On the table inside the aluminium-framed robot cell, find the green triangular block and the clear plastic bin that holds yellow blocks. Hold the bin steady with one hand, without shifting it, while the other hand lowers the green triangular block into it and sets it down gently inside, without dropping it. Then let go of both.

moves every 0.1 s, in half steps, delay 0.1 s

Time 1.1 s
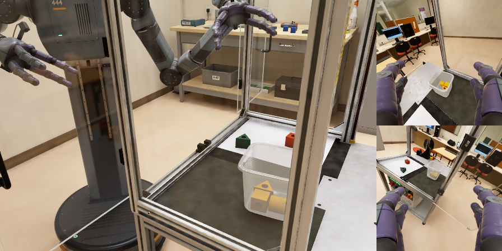C525 R401560466586544475490467406151t522413676i522587676m478587676r478413676e260567536 L541539494513532406402520493151t522588676i522412676m478412676r478588676e478597600

hold
R500504500 L500504500
R500516500e500516500 L500516500e500516500
R500532500e500534500 L500532500e502534501
R500544500e499542502 L500544500e497544501
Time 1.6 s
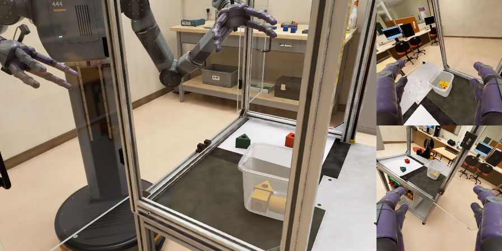C525 R401563466586544475490466406151t522413676i522587676m478587676r478413676e260568536 L541542494513533406402520494151t522588676i522412676m478412676r478588676e478599600

R500548500e501542504 L500550500e493544502
R500548500e501542504 L500548500e493542502
R499540502e500540500 L500540500e500540500
R500540500e500540500 L500540500e500540500
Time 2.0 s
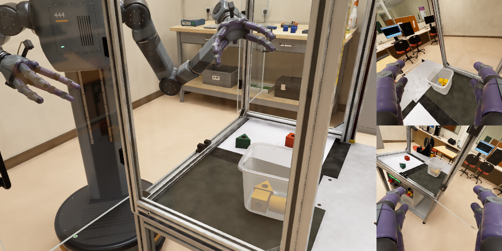C525 R401573466586544475490467406151t522413676i522587676m478587676r478413676e260577537 L541553494513532406402520493151t522588676i522412676m478412676r478588676e476608601

R500540500e500540500 L500540500e500540500
R500538500e500540500 L500538500e502540501
R500536500e499538497 L500534500e504538499
R500528500e500536494 L500526500e510536497
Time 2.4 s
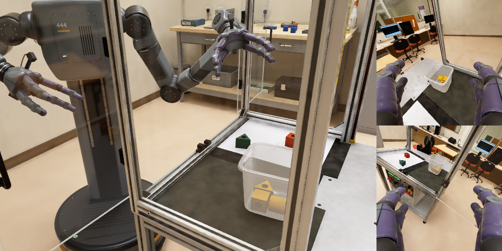C525 R401582466586544475490467406151t522413676i522587676m478587676r478413676e260586537 L541562494513532406402520493151t522588676i522412676m478412676r478588676e477617601

R500514500e500524494 L500514500e510522497
hold
hold
R499500502
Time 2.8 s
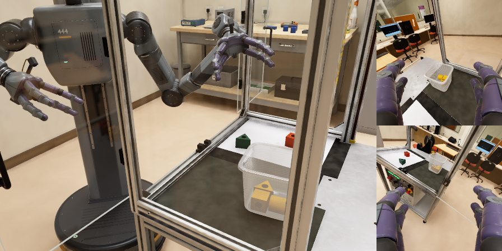C525 R401585466586544475490467406151t522413676i522587676m478587676r478413676e260592536 L541564494513532406402520493151t522588676i522412676m478412676r478588676e478622600

hold
Rt500502500i500498500m500498500r500502500 Lt500497500i500503500m500503500r500497500
R501504498502496494500t500511500i500489500m500489500r500511500 L501504504503498503500t500489500i500511500m500511500r500489500
R499510497506492489500t500512500i500488500m500488500r500512500 L501508509506494506500t500488500i500512500m500512500r500488500
R499514497513488481500t500510500i500489500m500489500r500511500 L502512513509490510500t500490500i500511500m500511500r500489500
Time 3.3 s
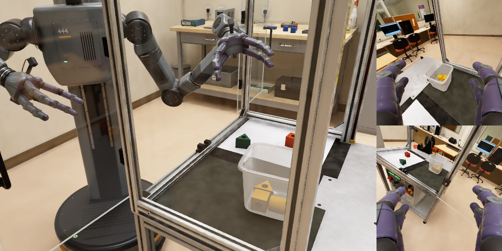C525 R401585466587543476490467406147t522417676i522583676m478583676r478417676e261592537 L541565494513533407402519493147t522583676i522417676m478417676r478583676e478622601

R501516498517488474500t500506500i500490500m500490500r500510500 L504514514513486511500t500494500i500511500m500511500r500489500
R504514499520490473500t500505500i500489500m500489500r500511500 L506516515514486513500t500495500i500511500m500511500r500489500
R510512501522492474500t500505500i500489500m500489500r500511500 L505518517514484515500t500495500i500511500m500511500r500489500
R514508503524494474500t500507500i500489500m500489500r500511500 L507520515514484513500t500493500i500511500m500511500r500489500
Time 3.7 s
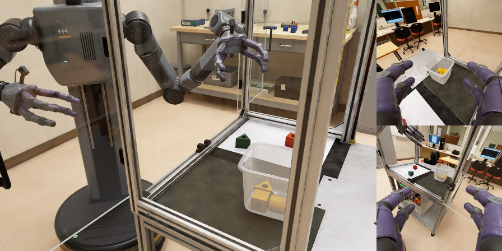C525 R402587466595530488494481402120t522429676i522568676m478568676r478432676e266602543 L542568498518543412402512485120t522571676i522432676m478432676r478568676e480620604

R516506503526494475500t500508500i500489500m500489500r500511500 L506520513516484514500t500492500i500511500m500511500r500489500
R520504505527496476500t500508500i500489500m500489500r500511500 L505520510516482514500t500492500i500511500m500511500r500489500
R521502505527496478500t500508500i500489500m500489500r500511500 L507522509514482513500t500492500i500512500m500512500r500488500
R525498507527496478500t500509500i500489500m500489500r500511500 L507524509514482513500t500491500i500512500m500512500r500488500
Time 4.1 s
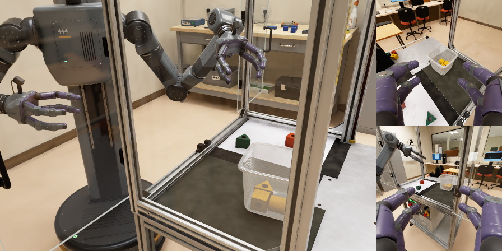C525 R405588467599512497497502400097t522438676i522554676m478554676r478446676e275611547 L544573501524555420404503473097t522562676i522446676m478446676r478554676e484618607

R531496509529496478500t500509500i500488500m500488500r500512500 L507526509514482513500t500491500i500505500m500505500r500495500e516490501
R535496508530494481500t500509500i500488500m500488500r500512500 L507528509513480511500t500491500i500505500m500505500r500495500e513492500
R538494507529494483500t500510500i500488500m500488500r500512500 L508528507513480511500t500489500
R542492508531494483500t500512500i500494500m500494500r500506500 L506528506515480512500t500498499i500505499m500505499r500495499
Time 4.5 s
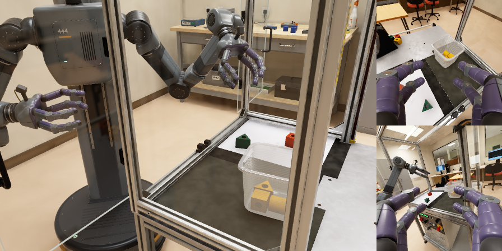C525 R412587469600496502503524403072t522449676i522541676m478541676r478459676e284617549 L546579503529565430409497459076t522551676i522455676m478455676r478545676e487616608

R549488511531494483500t500512500i500496500m500496500r500504500 L506532508513480511500t500489498i500520496m500520496r500480496
R554488510531494485500t500504499i500496499m500496499r500504499 L506536508513480511500t500499500i500502500m500502500r500498500
R558486510532494488500t500510497i500483495m500483495r500517495 L504538508514480509500t500497501i500495501m500495501r500505501
R566484510534494488500t500505500i500499500m500499500r500501500 L501540509512478508500t500501501
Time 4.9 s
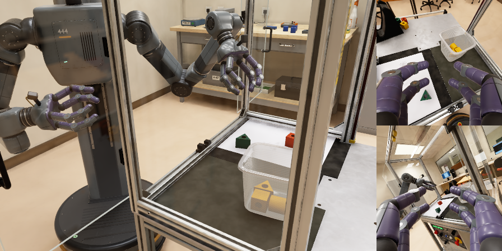C525 R423584471598483504512546412052t522462676i522533676m478533676r478467676e293622548 L547587505533575442417494445054t522541675i522468674m478468674r478532674e490613609

R573484510535496491500t500511498i500488497m500488497r500512497 L501544511512476508500e503490516
R581484511534498493500t500500501i500508502m500508502r500492502 L500548513512478508500e506480532
R590484510535502495500 L500550517510478508500e508474539
R597486508534508499500 L500552519510476508500e508472543
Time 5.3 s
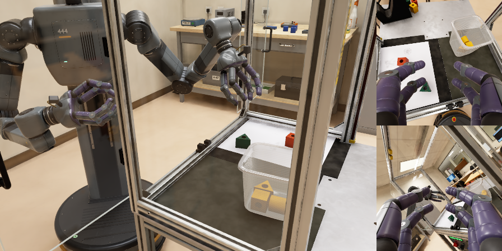C525 R439580473597474503520566428033t522471674i522524674m478524674r478476674e304626544 L547597508537582456428495431064t522542676i522459676m478459676r478541676e491610613

R600490505532514500500 L498554523508476507500e500480532
R593492500529520502500 L495558526508478507500e495480534
R582492497527526501500 L494560530508478507500e494478536
R563492494519526500500 L495548528506480506500e491488526
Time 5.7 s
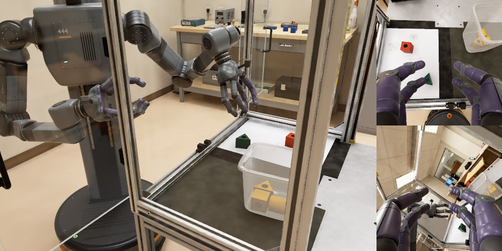C525 R461578474596474487515582445045t522468676i522532676m478532676r478468676e315628539 L547610514539586468442496418064t522542676i522458676m478458676r478542676e491606622

R543496492513522498500 L496538524505484504500e487500514
R535496491513518498500 L495532520505486504500e489496513
R537496492513518498500e484458388 L495532520505486504500e498480523
R544504483517520500500e504456391 L494538523505486504500e499478527
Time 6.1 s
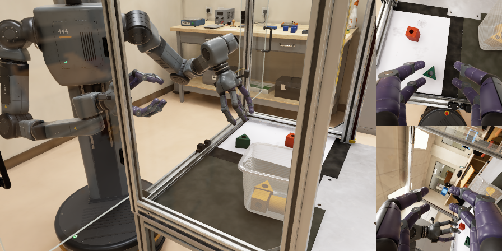C525 R473576472592476469508589454045t522468676i522532676m478532676r478468676e320627531 L546620520540589478454498411064t522542676i522458676m478458676r478542676e488604626

R550518477520520503500e534472427 L494542530504484506500e488492521
R551524482520516505500e545482454 L496540530502484505500
R543524487516510508500e538486469 L495532526503486503500
R522514491e520490484 L495516513
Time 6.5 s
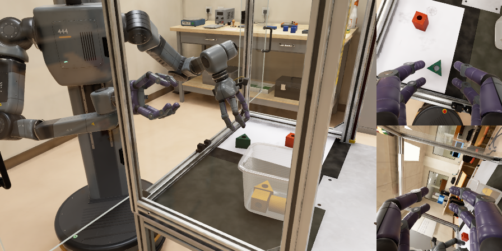C525 R484579467587482454502594467045t522468676i522532676m478532676r478468676e325620514 L545629526539591485465499406064t522542676i522458676m478458676r478542676e486601631

Re505496493
hold
R499500502
hold
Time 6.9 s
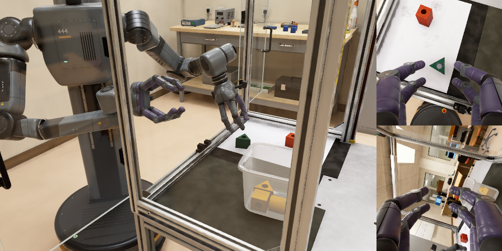C525 R486581466586486452499595470045t522468676i522532676m478532676r478468676e328619512 L545631527539591487468500405064t522542676i522458676m478458676r478542676e485602632

Lt500499500i500501500m500501500r500499500
R510506495504502501500 L503508497t500498500i500503500m500503500r500497500
R525514490509502505500 L511524493t500494499i500508499m500508499r500492499
R543528481515502512500 L518538489t500495500i500505500m500505500r500495500
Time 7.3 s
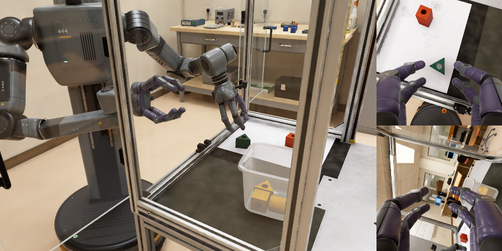C525 R487582466586487451499596471045t522468676i522532676m478532676r478468676e329619511 L545631527539591487468500405063t522541676i522459676m478459676r478541676e485602632

R555544475520502515500 L518546489500498500500t500495500i500505500m500505500r500495500
R560552472521500520500 L513544492t500496500i500504500m500504500r500496500
R559556472521498524500 L508540496500500500500t500495500i500505500m500505500r500495500
R555554470522496527500 L503534499t500495500i500504500m500504500r500496500
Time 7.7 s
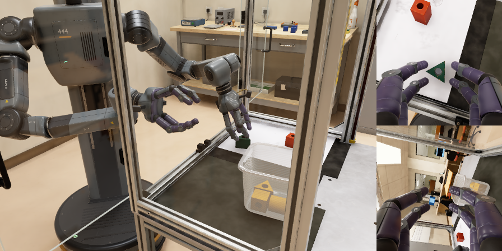C525 R499591460586502450488598484045t522468676i522532676m478532676r478468676e339614504 L549641525539591488469500405050t522535676i522466676m478466676r478534676e486602631

R549552468522496527500 L502528501t500495500i500504500m500504500r500496500
R545546469523496525500 L500520500t500495500i500504500m500504500r500496500
R541540468523496525500 L500510500t500495500i500504500m500504500r500496500
R535532466522496522500 Lt500495500i500504500m500504500r500496500e492506497
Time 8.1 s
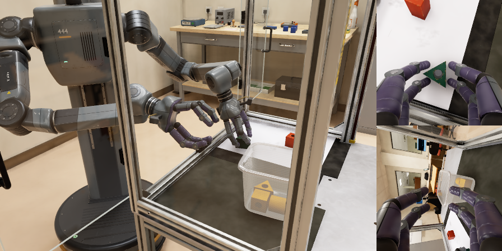C525 R511603454585526454470595499045t522468676i522532676m478532676r478468676e349602493 L549647525539591488469500405038t522528676i522471676m478471676r478529676e485602631

R531524466523498521500 L500502500t500495500i500504500m500504500r500496500
R526514469521498518500 L498502499t500495500i500504500m500504500r500496500
R520504473518498515500e535454485 L500502500t500495500i500504500m500504500r500496500
R514500477514500509500e529468491 L500502500t500495500i500504500m500504500r500496500
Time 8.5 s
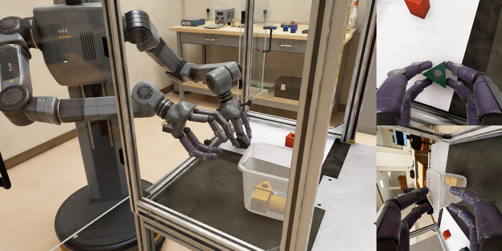C525 R518610446581545462456589514045t522468676i522532676m478532676r478468676e358588486 L549648525539591487469500405027t522522676i522476676m478476676r478524676e484603631

R509498486511500506500e520474492 L500502500t500495500i500504500m500504500r500496500
R505498491507500505500 L500502500t500501500i500499500m500505500r500501500
L500504500i500499500m500505500
Lm500506500
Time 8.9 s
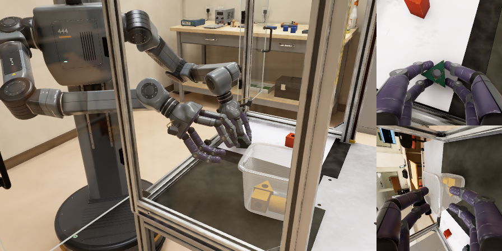C525 R520610443578553466452585521045t522468676i522532676m478532676r478468676e363583484 L550648525539591488469500405022t522519676i522478676m478478676r478522676e484603631

L499504502m500506500
Lm500506500
L498500499m500506500
Lm500507499
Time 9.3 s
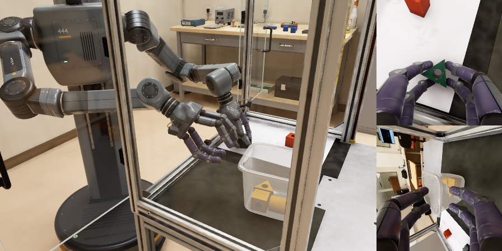C525 R520610443578553466451585521045t522468676i522532676m478532676r478468676e363582484 L550649525539591488469500405025t522521676i522477676m478484677r478524676e484603631

Lm500507499
Ri500499500m500499500r500501500 Lm500508499
R507504498 L500496500m500507499
R518512491 L500490500t500495498i500506498m500505497r500494498
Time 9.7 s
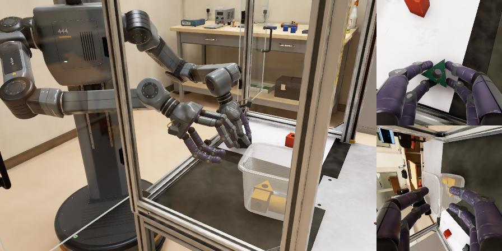C525 R520610443578553466451585521045t522468676i522532676m478532676r478468676e363582484 L549649525539591488469500405026t522521676i522476676m478489677r478525676e484603631

R527518488t500502500i500497500m500497500r500503500 L501480498t500492497i500511496m500509495r500488496
R532522486t500505499i500492498m500492498r500508498 L499468496t500489496i500515495m500512493r500484495
R531520485t500501500i500499500m500499500r500501500 L499444489499502497500t500492497i500512496m500510495r500488496
R525518488t500503499i500496499m500496499r500504499 L500418481499504497500t500495498i500510497m500507497r500491497
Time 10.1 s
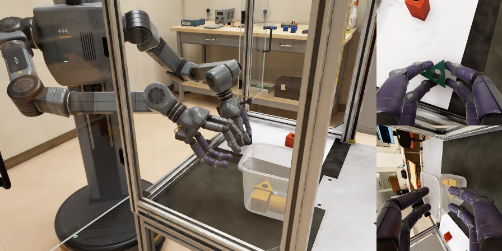C525 R526614440578553467451585521040t522470675i522529675m478529675r478471675e369581487 L549645524539591487469500405022t522519675i522477675m478491675r478523675e485603630

R520514490t500502501i500498501m500498501r500502501 L501410466e548496464
R518512491t500503501i500497501m500497501r500503501 L503414448500504500500t500494498i500512496m500508496r500490496e561496447
R513510494t500503501i500497501m500497501r500503501 L508424435501506498500t500493498i500513496m500510496r500488496e572486438
Rt500505500i500496500m500496500r500504500 L510434427t500494499i500512497m500508497r500490497e575478431
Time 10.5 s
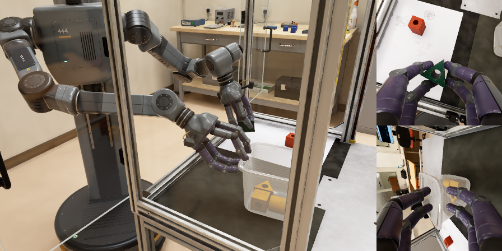C525 R531617438578553467451585521034t522473676i522526676m478525676r478475676e376580490 L550626517539591485466500406022t522518675i522477676m478491675r478523675e495601623

Rt500505500i500495500m500495500r500505500 L510438423500504500500t500495499i500510497m500507497r500491497e572472426
Rt500505500i500495500m500495500r500505500 L510436421498506499500e570464427
Rt500505500i500495500m500495500r500505500 L510438421498506499500e565458429
Rt500505500i500495500m500495500r500505500 L510440421498506499500i500512496r500490497e558450429
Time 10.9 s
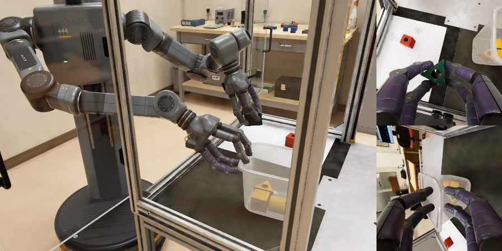C525 R532618438578553466451585521023t522479676i522520676m478520676r478480676e377580491 L552612500540590484462500407022t522518675i522477676m478491675r478523675e512595607

Rt500505500i500495500m500495500r500505500 L509450420500506500500e551446431
Rt500505500i500495500m500495500r500505500 L504466421499504502500t500494497i500513495m500509496r500489496
Rt500505500i500495500m500495500r500505500 L500476426499504504500t500493497i500515495m500510496r500487496e540438446
Rt500505500i500495500m500495500r500505500 L500488439500504506500t500492497m500511495e531442458
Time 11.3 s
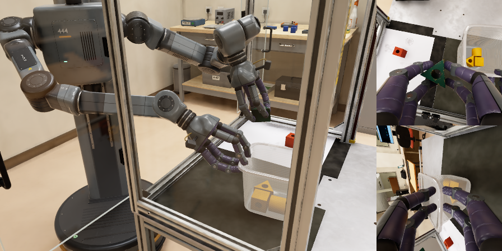C525 R532618438578553466451585521011t522485676i522515676m478515676r478485676e377580491 L554601482539591484459501409022t522518675i522478676m478491675r478523675e524582591

R500498500t500502499i500497499m500497499r500503499 L499500449500504506500
Rt500505497i500491496m500491496r500508496 L497506453500504506500i500514495r500487495e514468467
Rt500508495i500486493m500486493r500513493 L497506453500502506500e509480463
Rt500509496m500485493r500513494 L498504451500502506500
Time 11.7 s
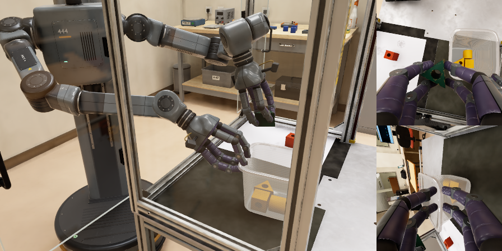C525 R532618438578553466451585521007t522487676i522513676m478514677r478487676e377580490 L555600470535593485458501409021t522518675i522478676m478491675r478523675e530570581

L495506447500504506500
Rm500486494 L495506447500504506500t500494498i500513495m500509496r500488496
L495506447502502505500t500493498i500514495m500510496r500487496
L496508437502502507500
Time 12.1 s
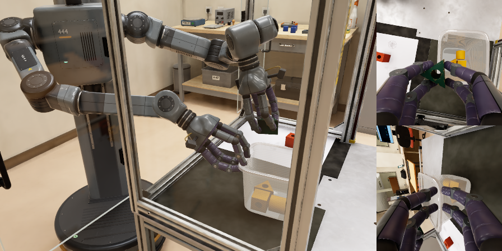C525 R532618438578553467451585521005t522488675i522512676m478513676r478488675e377580490 L554601459530594486456500410021t522518675i522478676m478491675r478522675e529573569

L495508422501502509500
R500500500 L495506424504504508500
L495506435502504505500e484480435
L497504459501502503500e495476466
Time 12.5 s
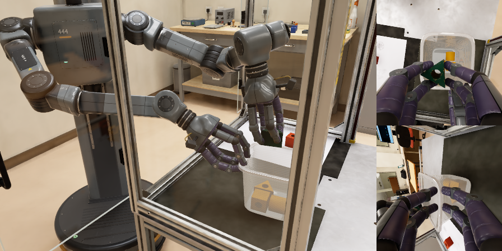C525 R532618438578553467451585521005t522488675i522512676m478513676r478488675e377580490 L553603444523597489455500411021t522518675i522478676m478491675r478522676e524575550

hold
L498500499m500509496
Lt500496499i500510497m500506498r500491497
L500500500498500499500
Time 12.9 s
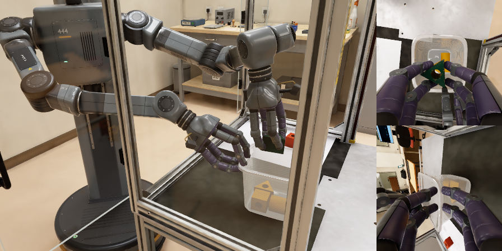C525 R532618438578553467451585521005t522488675i522512676m478513676r478488675e377580491 L553604438521597490454501411021t522518675i522478676m478491675r478522676e523572545

L500514500499500502500
L500534500504500508500i500511496
L503556499505500510500
L503570499503500510500
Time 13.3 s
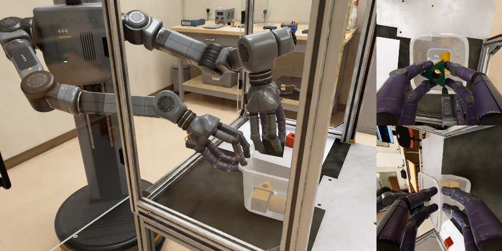C525 R532618438578553467452585521005t522488675i522512676m478513676r478488675e377580491 L553607438519598491454500411022t522519676i522478676m478491676r478523676e522573545

L502574501502500505500
L500570500501500503500
L498560499t500494498i500512496r500489496
L499550502t500495498i500511496m500505498r500490497
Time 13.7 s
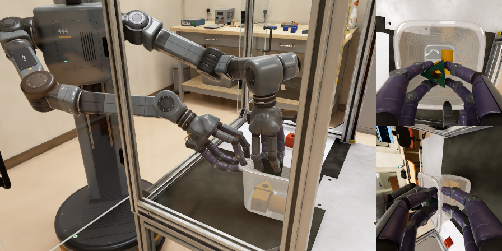C525 R532618438578553467451585521005t522488675i522512676m478513676r478488675e377580491 L553623438514599493454500411022t522519676i522478676m478491676r478523676e521576545

L500538500e493518502
L500530500
L500522500
L499518502
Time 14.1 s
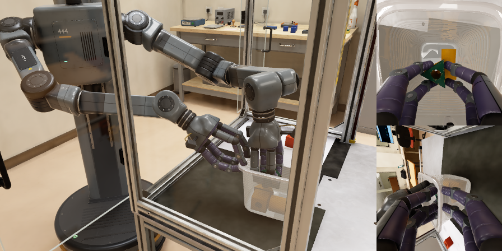C525 R532618438578553467451585521005t522488675i522512676m478513676r478488675e377580491 L553633438514599493454500411022t522518675i522478676m478491676r478523676e519580546

L497512501
L498508499
L500508500
L500508500
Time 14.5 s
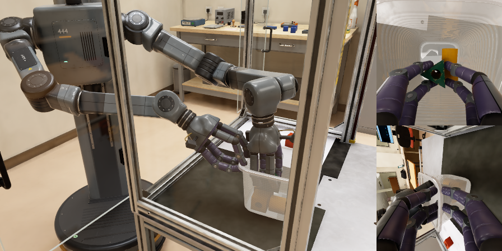C525 R532618438578553467452585521005t522488675i522512676m478513676r478488675e377580491 L553636438514599493454500411022t522518675i522478676m478491676r478523676e519581546

hold
Lt500494498i500511496m500506498r500489496
Lt500493498i500513496m500507497r500487495
Lt500492497i500514495m500509496r500486494
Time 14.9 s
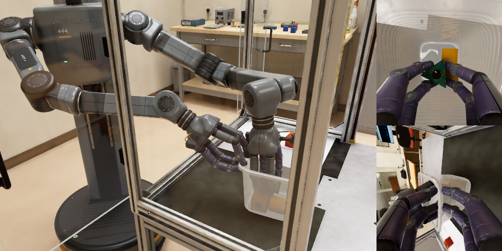C525 R532618438578553467452585521005t522488675i522513676m478513676r478488675e377580491 L553637438514599493454500411021t522519675i522478675m478491676r478523676e519581546

Lt500493498i500513496m500508497r500487495
Lt500497499i500506498m500504499r500494498
Lt500501500i500499500m500499500r500501500
Rt500507498i500486494 Lt500502500i500498500m500498500r500502500
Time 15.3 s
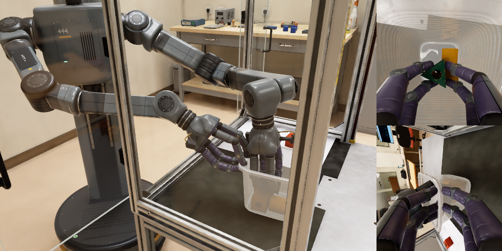C525 R532618438578553467452585521005t522488675i522513676m478513676r478488675e377580491 L553637438514599493454500411022t522519676i522478675m478491676r478523676e519581546

Lt500503500i500497500m500496500r500503500
Lt500504500i500497500m500495500r500503500
L500498500i500497500r500503500
Lt500501500i500499500m500495500r500501500
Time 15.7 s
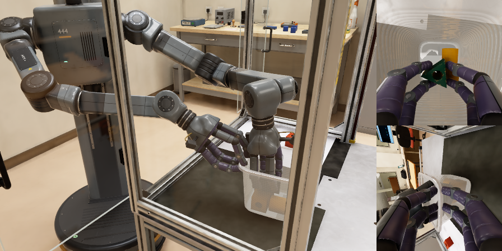C525 R532618438578553466452585521005t522488676i522512676m478513676r478488675e377580491 L553637438514599493454500411030t522523676i522475675m478487676r478527676e519581546

Lt500501500m500488500r500499500
Lt500502500m500488500r500499500
hold
Lt500502500
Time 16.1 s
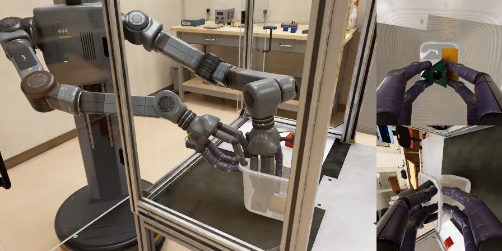C525 R532618438578553466452585521005t522488676i522512676m478513676r478488675e377580491 L553637438514599493454500411032t522525676i522474675m478476675r478527676e519581546

Lt500503500i500498500m500497500r500501500
Lm500497500r500502500
hold
L500484500
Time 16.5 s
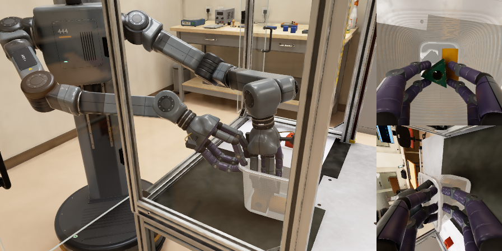C525 R532618438578553466452585521005t522488676i522512676m478513676r478488675e377580491 L553637438514599493454500411037t522528676i522472675m478472676r478528676e519581546

L500460500
L500434500
Rt500506497i500488494m500487494r500510496 L499416502
Rt500503499i500494498m500494498r500505499 L499408504501500498500
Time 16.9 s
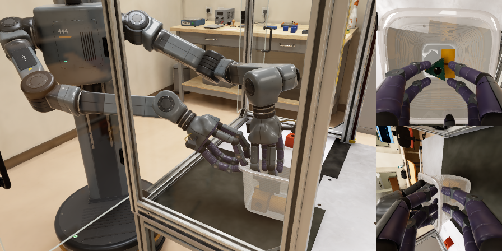C525 R532618438578553466452585521005t522488676i522513676m478513676r478488675e377580491 L553627438514599492454500411037t522528676i522472675m478471676r478529676e520578546

Rt500499500i500501500m500501500r500499500 L498408506499500497500t500502500i500497500m500498500r500502500
Rt500498500i500502500m500502500r500498500 L497410514496500494500e512480508
Rt500501500i500499500m500500499r500500499 L498410525495500490500t500502500r500502500e516484522
R487490508t500499500i500500499m500501500r500499500 L496418535494500485500t500503500i500497500m500497500r500503500e521482537
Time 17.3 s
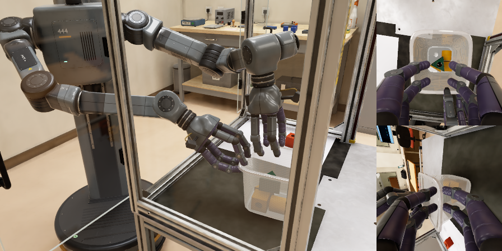C525 R532618438578553466452585521009t522486676i522515676m478515676r478486676e377580491 L553606441518598490454499411041t522530676i522470675m478470676r478530676e523573547

R468476519t500498500i500501500m500501500r500499500 L498422542491500482500m500498500e523480548
R450462529t500488500i500511499m500510500r500490500 L494432540491500482500t500504500i500497500m500496500r500504500
R436450539m500511500r500491501 L494442536494500485500
R436450537i500510498m500511499r500491500 L497464522496500492500m500498500
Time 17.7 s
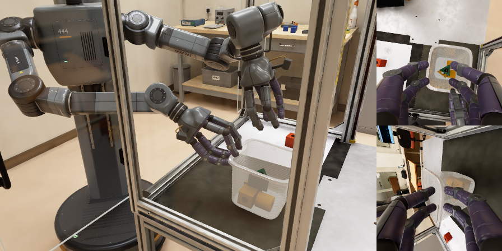C525 R524612443578553466451585521024t522479676i522522676m478521676r478481675e369582487 L553590449531594484454500411048t522534676i522467676m478467676r478534676e528568557

R446458532t500489500i500514498m500512499r500487500 L499486508499500497500
R469474521t500490500i500513498m500509500r500488500
R489490507i500510499 L501502498
hold
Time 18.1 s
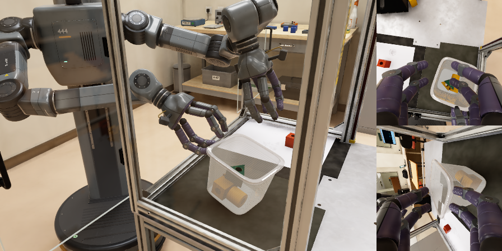C525 R514605448578553466452585521054t522467676i522540675m478534676r478468676e356583482 L553586451533593483454500411050t522535676i522466676m478465676r478535676e529566561

Ri500499500
Ri500497500
Ri500495501
Ri500494501
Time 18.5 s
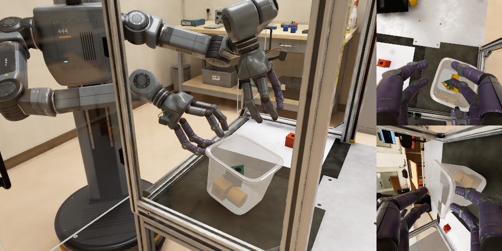C525 R514605448578553466451585521057t522465676i522542675m478535676r478466676e356583482 L553587451533593483454500411050t522535676i522466676m478465676r478535676e529566560

Ri500493501
Ri500494500
Ri500494500
R500498500
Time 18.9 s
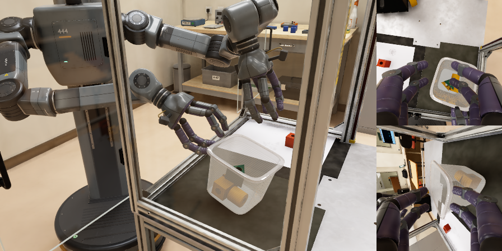C525 R514605448578553466451585521052t522465676i522537676m478535676r478466676e356583482 L553587451533593483454500411050t522535676i522466676m478465676r478535676e529566560

Ri500495499
hold
hold
hold
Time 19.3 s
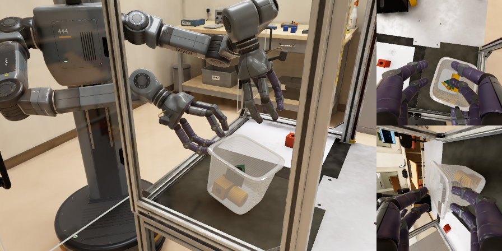C525 R514605448578553466451585521050t522465676i522535676m478535676r478466676e356583482 L553587451533593483454500411050t522535676i522466676m478465676r478535676e529566560

R495502502500504500500e500512506 L497506503500504500500
R490508505500508500500 L492514504500508500500
R487512506500512500500 L490522505502510501500
R486518504499514502500 L489528507501512503500
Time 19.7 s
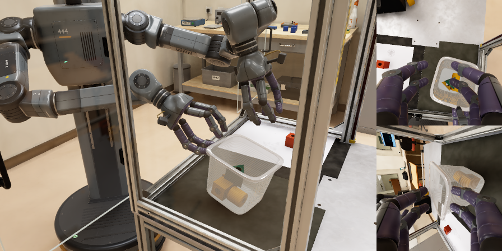C525 R513606449577553463452585523050t522465676i522535676m478535676r478466676e356585483 L552589451532593482450500413050t522535676i522466676m478465676r478535676e529567562

R486518504497514501500 L489530507501514503500
R485518506498516499500 L489526507499514502500
R487518506500516500500 L490524505499512502500
R489518507500514500500 L490522505502510501500
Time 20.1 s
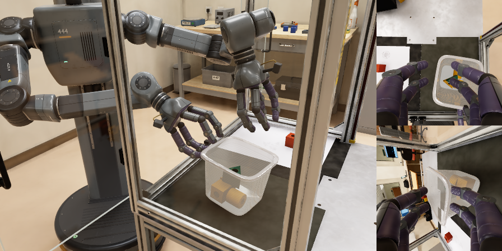C525 R510611449572553455455585528049t522465676i522534676m478535676r478466676e356590486 L549595452529593479442500419050t522535676i522466676m478465676r478535676e530567567

R490516503500512500500i500498500 L490520505502510501500
R490516503500510500500 L492520504499510502500
R492514504500508500500 L494516504499508502500
R494510504500508500500 L492514504501506503500
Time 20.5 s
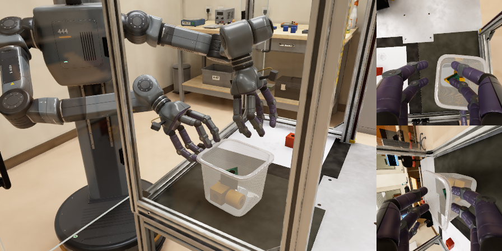C525 R508614450568553449458585532049t522465676i522533676m478535676r478466676e356593488 L548600453527594478436500423050t522535676i522466676m478465676r478535676e531566570

R494512504500506500500i500501500 L495514502502506501500
R496514505500504500500i500502500 L495514502500506500500
R496512505 L495512502500506500500
R495510507 L495508502500506500500
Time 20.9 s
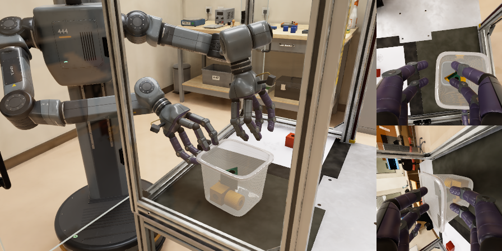C525 R507617451565553446459585534049t522465676i522534676m478535676r478466676e357595490 L546603454525594477432500426050t522535676i522466676m478465676r478535676e531566572

L497504503
R497502501
hold
hold
R499500497t500503500i500497500m500497500r500503500 L498522499t500498500i500502500m500502500r500498500
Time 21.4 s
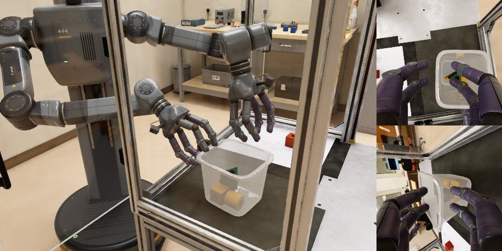C525 R506618452565553446459585534050t522465676i522534676m478535676r478466676e356596490 L546604454525594476431500428050t522535676i522466676m478465676r478535676e531565574

R497500497i500496499m500495499r500505499 L498544499t500497499i500504499m500505499r500495499
Ri500497500m500497500r500503500 L498558499t500497500i500502500m500503500r500497500
Rt500501500i500498500m500498500r500502500 L498560499i500502500m500502500r500497500e495518502
Rt500505499i500493499m500493499r500506499 L498554499t500495500i500507499m500506499r500493499
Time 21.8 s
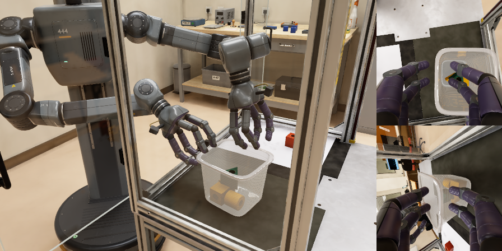C525 R506618451565553446459585534044t522468676i522531675m478531675r478469675e356596490 L546613454525594477431500428045t522532675i522468675m478469675r478532676e531566575

Rt500504500i500496500m500496500r500504500 L498546499t500496500i500504500m500504500r500495500
Rt500504501i500496501m500496501r500504501 L499538502t500496501i500503501m500504501r500496501
Rt500503501i500497501m500497501r500503501 L499528502t500496501i500503501m500503501r500497501
Rt500505500i500496500m500496500r500504500 L500514500t500496500m500504500r500497500
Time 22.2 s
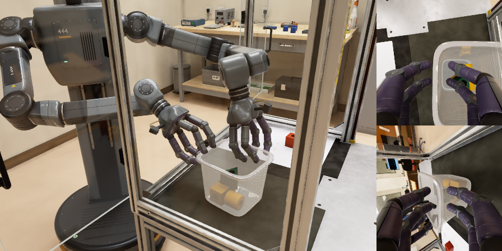C525 R506618451565553446459585534035t522473676i522527675m478527676r478473676e356596490 L545624454525594477431500428036t522528676i522473675m478473676r478527676e530569575

Rt500504499i500496499m500495499r500505499 L498504499t500496499i500504499m500505499r500495499
Rt500507498i500491497m500490497r500510497 Lt500493498i500509498m500510498r500489497
Rt500502499i500498499m500497499r500502499 Lt500498500i500502500m500502500r500498500
Rt500504499i500494499m500495499r500505499 Lt500496499i500505499m500505499r500495499
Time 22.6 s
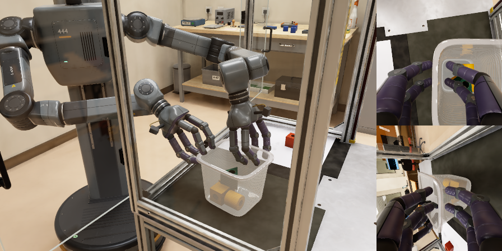C525 R506618451565553446459585534024t522478675i522521675m478521675r478479675e356596490 L545626454525594476431500428025t522522675i522478675m478479675r478521675e530570576

Rt500502501i500499502m500499502r500501502 Lt500497501i500502501m500502501r500498501
Lr500497501
Rt500502501i500498501m500498501r500502501 L500498500500498500500t500497501i500502501m500503501r500497501
Rt500504500i500496500m500495500r500504500 Lt500496500i500504500m500504500r500496500
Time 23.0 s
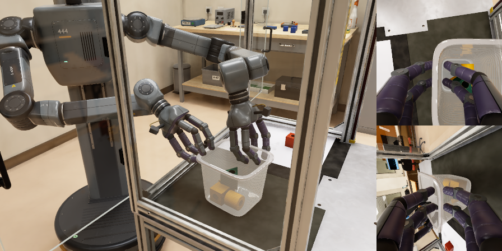C525 R506618451565553446459585534017t522482675i522518676m478518676r478482676e356596490 L545626454525594476431500428017t522518676i522481675m478483676r478517675e530570576

Rt500504500i500495500m500495500r500505500 Lt500495500i500504500m500505500r500495500
Rt500504500i500496500m500500499r500505500 Lt500495500i500504500m500505500r500495500
Rt500499500i500495500m500501499r500505500 Lt500495500i500504500m500504500r500495500
Rt500502499i500497498m500495498r500503498 Lt500495500i500504500m500505500r500498500
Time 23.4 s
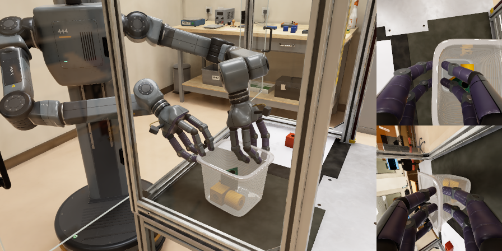C525 R506618451565553446459585534010t522485676i522514676m478515676r478486676e356596490 L545626454525594477431500427008t522512676i522485676m478487676r478512676e530570575

Rt500506498i500491496m500489497r500508496 Lt500495500i500504500m500505500r500501500
Rt500510496i500486493m500484494r500514493 Lt500501500i500504500m500505500r500501500
Ri500486494m500483494r500515493 Li500505501m500500499
Lt500495498i500503499m500504498r500495498
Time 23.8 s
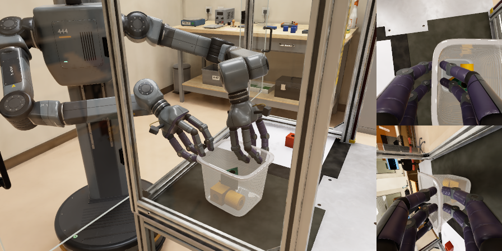C525 R506618451566553446459585534006t522487675i522512675m478514675r478487675e356596490 L545625454525594477431500427001t522510677i522489676m478491677r478512676e530570575

Rm500484494 Lt500489496i500507496m500509496r500489496
Lt500486495i500512493m500515494r500484493
Lt500488495i500514493m500515493
Lm500516493
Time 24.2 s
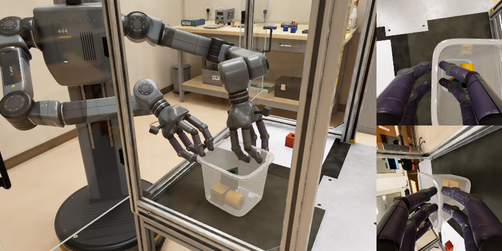C525 R506618451566553447459585534005t522487675i522512675m478513675r478488675e356596490 L545626454525594477431500427000t522508676i522491676m478492676r478509675e530570575

hold
hold
R501494498 L502494501
R503490497497500501500 L504490499
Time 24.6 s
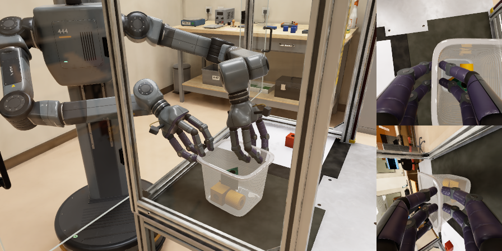C525 R506618451566553447459585534005t522487675i522512675m478513675r478488675e356596490 L545626454525594477431500427000t522508676i522491676m478492676r478509675e530570575

R511488493497498501500 L511488499500496500500
R518490489500494500500 L520492498500492500500
R529494483500492500500 L528494497500490500500
R538496477500490500500 L535496495500488500500
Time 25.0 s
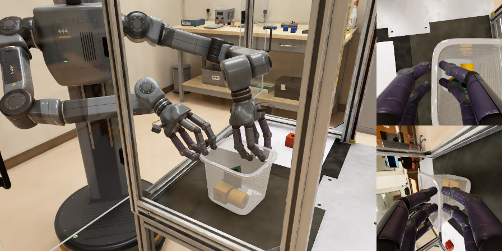C525 R509616450567553449458585532005t522488675i522512676m478513675r478488675e357594489 L548624454525594477433500426000t522508676i522491676m478492676r478509675e530570575

R542496476500488500500 L540498495500486500500
R542498476498488499500 L542498495500486500500
R545498475498488499500 L542498495500486500500
R545498475500486500500 L540496495499486497500
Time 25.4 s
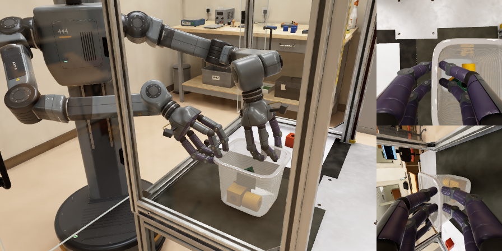C525 R518616445572553455455585528005t522488675i522512676m478513675r478488675e364588488 L557624453527594480441500419000t522508676i522491676m478492676r478509675e529572571

R542498476500488500500 L538498494499486497500
R537500479498490499500 L534498495501488498500
R531502483498492499500m500483493r500513495 L528500497501490498500
R524502487500494500500 L522502499500492500500
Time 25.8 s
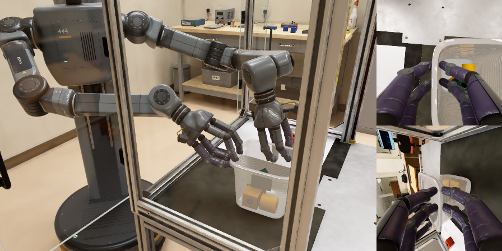C525 R528616440576553463453585524005t522488675i522512676m478513675r478488675e372582489 L566624451529594483449500414000t522508676i522491676m478492676r478509675e528573567

R513504492500496500500 L513504500498494499500
R506504496 L506504500499496497500
R503504499498500499500 L503502499
R500504500 L500502500
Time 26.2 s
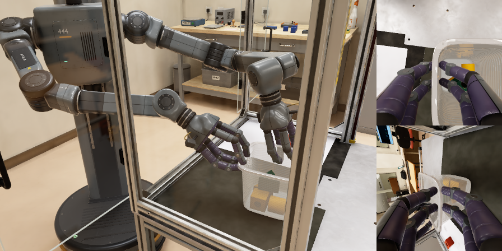C525 R532618438578553466452585522005t522488675i522512676m478513675r478488675e377579490 L569625451530594484453500412000t522508676i522491676m478492676r478509675e528573565

hold
hold
R500498500499502502500
hold
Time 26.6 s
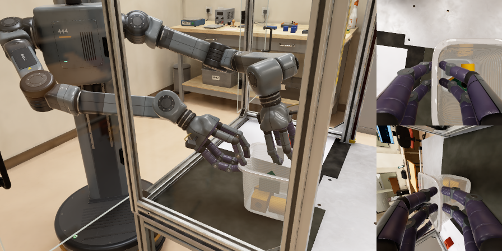C525 R532618438578553466452585521005t522488675i522512676m478513675r478488675e377579490 L570626451530594484453500412000t522508676i522491676m478492676r478509675e528574565

hold
R498500499t500505498i500490495m500487495r500510496 L500500500t500492497i500511495m500511495r500490496
Rt500502500i500497499m500496499r500504499 Lt500497499i500504499m500504499r500497499
Rt500499500i500501500m500501500r500499500 Lt500501500i500499500m500499500r500501500
Rt500498500i500502500m500502500r500498500 Lt500502500i500498500m500498500r500502500
Rt500497500i500503500m500503500r500497500 Lt500503500i500497500m500497500r500503500
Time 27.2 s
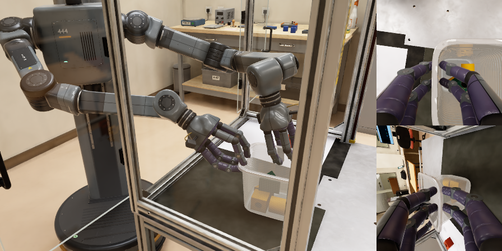C525 R532618438577553466451585521008t522487675i522514676m478514676r478486676e377579490 L570625451530594484453500412001t522509676i522489676m478491676r478511676e528574565

R500500500500500500500t500496500i500504500m500504500r500496500 Lt500504500i500496500m500496500r500504500
Rt500486500i500513499m500512500r500487500 Lt500513499i500488500m500488500r500512500
Rt500479500i500520499m500520500r500480500 Lt500519499i500481500m500481500r500519500
Rt500484501i500518500 Lt500516500m500483500r500516500
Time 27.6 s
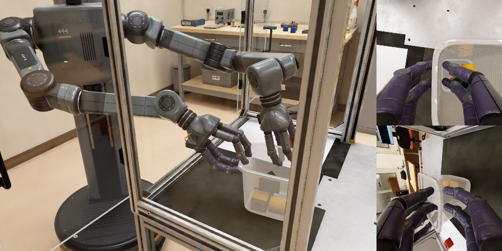C525 R532618438577553466451585522027t522476675i522522676m478522676r478478676e377579490 L570626451530594484453500412018t522519676i522482676m478483676r478519676e528574565

Rr500489500 Lm500489500
Rt500498500
Rt500499500
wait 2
R483498507 L499478502
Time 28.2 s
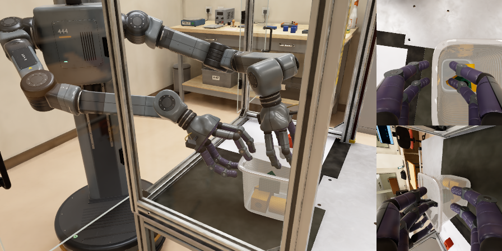C525 R532618438577553466451585521054t522464676i522537676m478536676r478463676e377579490 L570626451530594484453500412044t522531676i522468676m478469676r478532676e528574565

R467498516e460524488 L497454501
R450496523 L496430499e501490490
R443492529 L494418498t500501500i500499500m500499500r500501500
R442486533 L489414496499500497500
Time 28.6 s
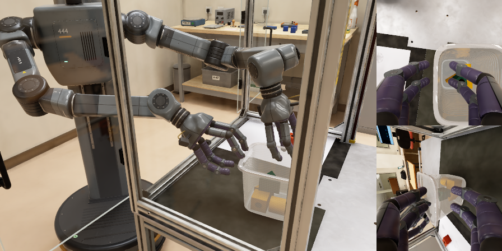C525 R526618441577553465451585521054t522464676i522537676m478536676r478463676e369583488 L570617451530594484453500412044t522531676i522468676m478469676r478532676e528572564

R447480537 L486414493499500496500t500502500i500498500m500498500r500502500
R452478534 L482420492498498495500
R455480531 L478426490498498495500t500502500i500498500m500498500r500502500
R461482527 L477436492498500495500
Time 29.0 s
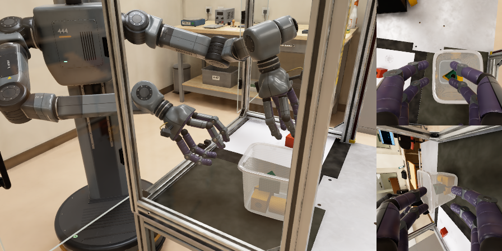C525 R514614449578553465452585521054t522464676i522537676m478536676r478463676e355587484 L567598450533593482454500411047t522533676i522467676m478467676r478533676e529567562

R469486521 L482448492498500495500
R483494513 L491470497
R496498505
hold
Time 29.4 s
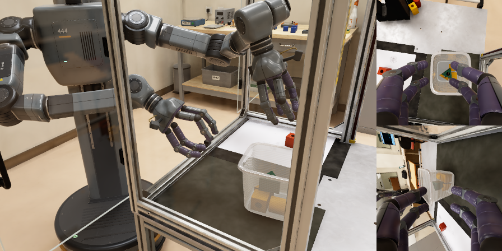C525 R507611453578553465452585521054t522464676i522537676m478536676r478463676e349588483 L563586448536591481454500411050t522534676i522466676m478466676r478534676e529565559

hold
hold
hold
hold
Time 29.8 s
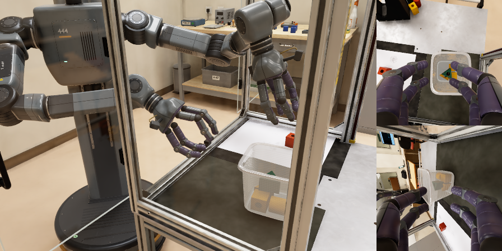C525 R507611453577553466451585521054t522464676i522537676m478536676r478463676e349588482 L563587448536591481454500411050t522534676i522466676m478466676r478534676e529565559

hold
hold
hold
hold
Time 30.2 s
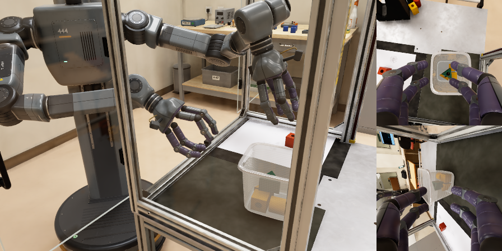C525 R507611453577553466451585521054t522464676i522537676m478536676r478463676e349588482 L563587448536591481454500411050t522534676i522466676m478466676r478534676e529565559

hold
hold
hold
hold
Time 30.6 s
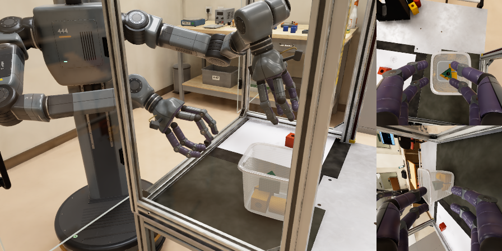C525 R507611453577553466451585521054t522464676i522537676m478536676r478463676e349588482 L563587448536591481454500411050t522534676i522466676m478466676r478534676e529565559

done
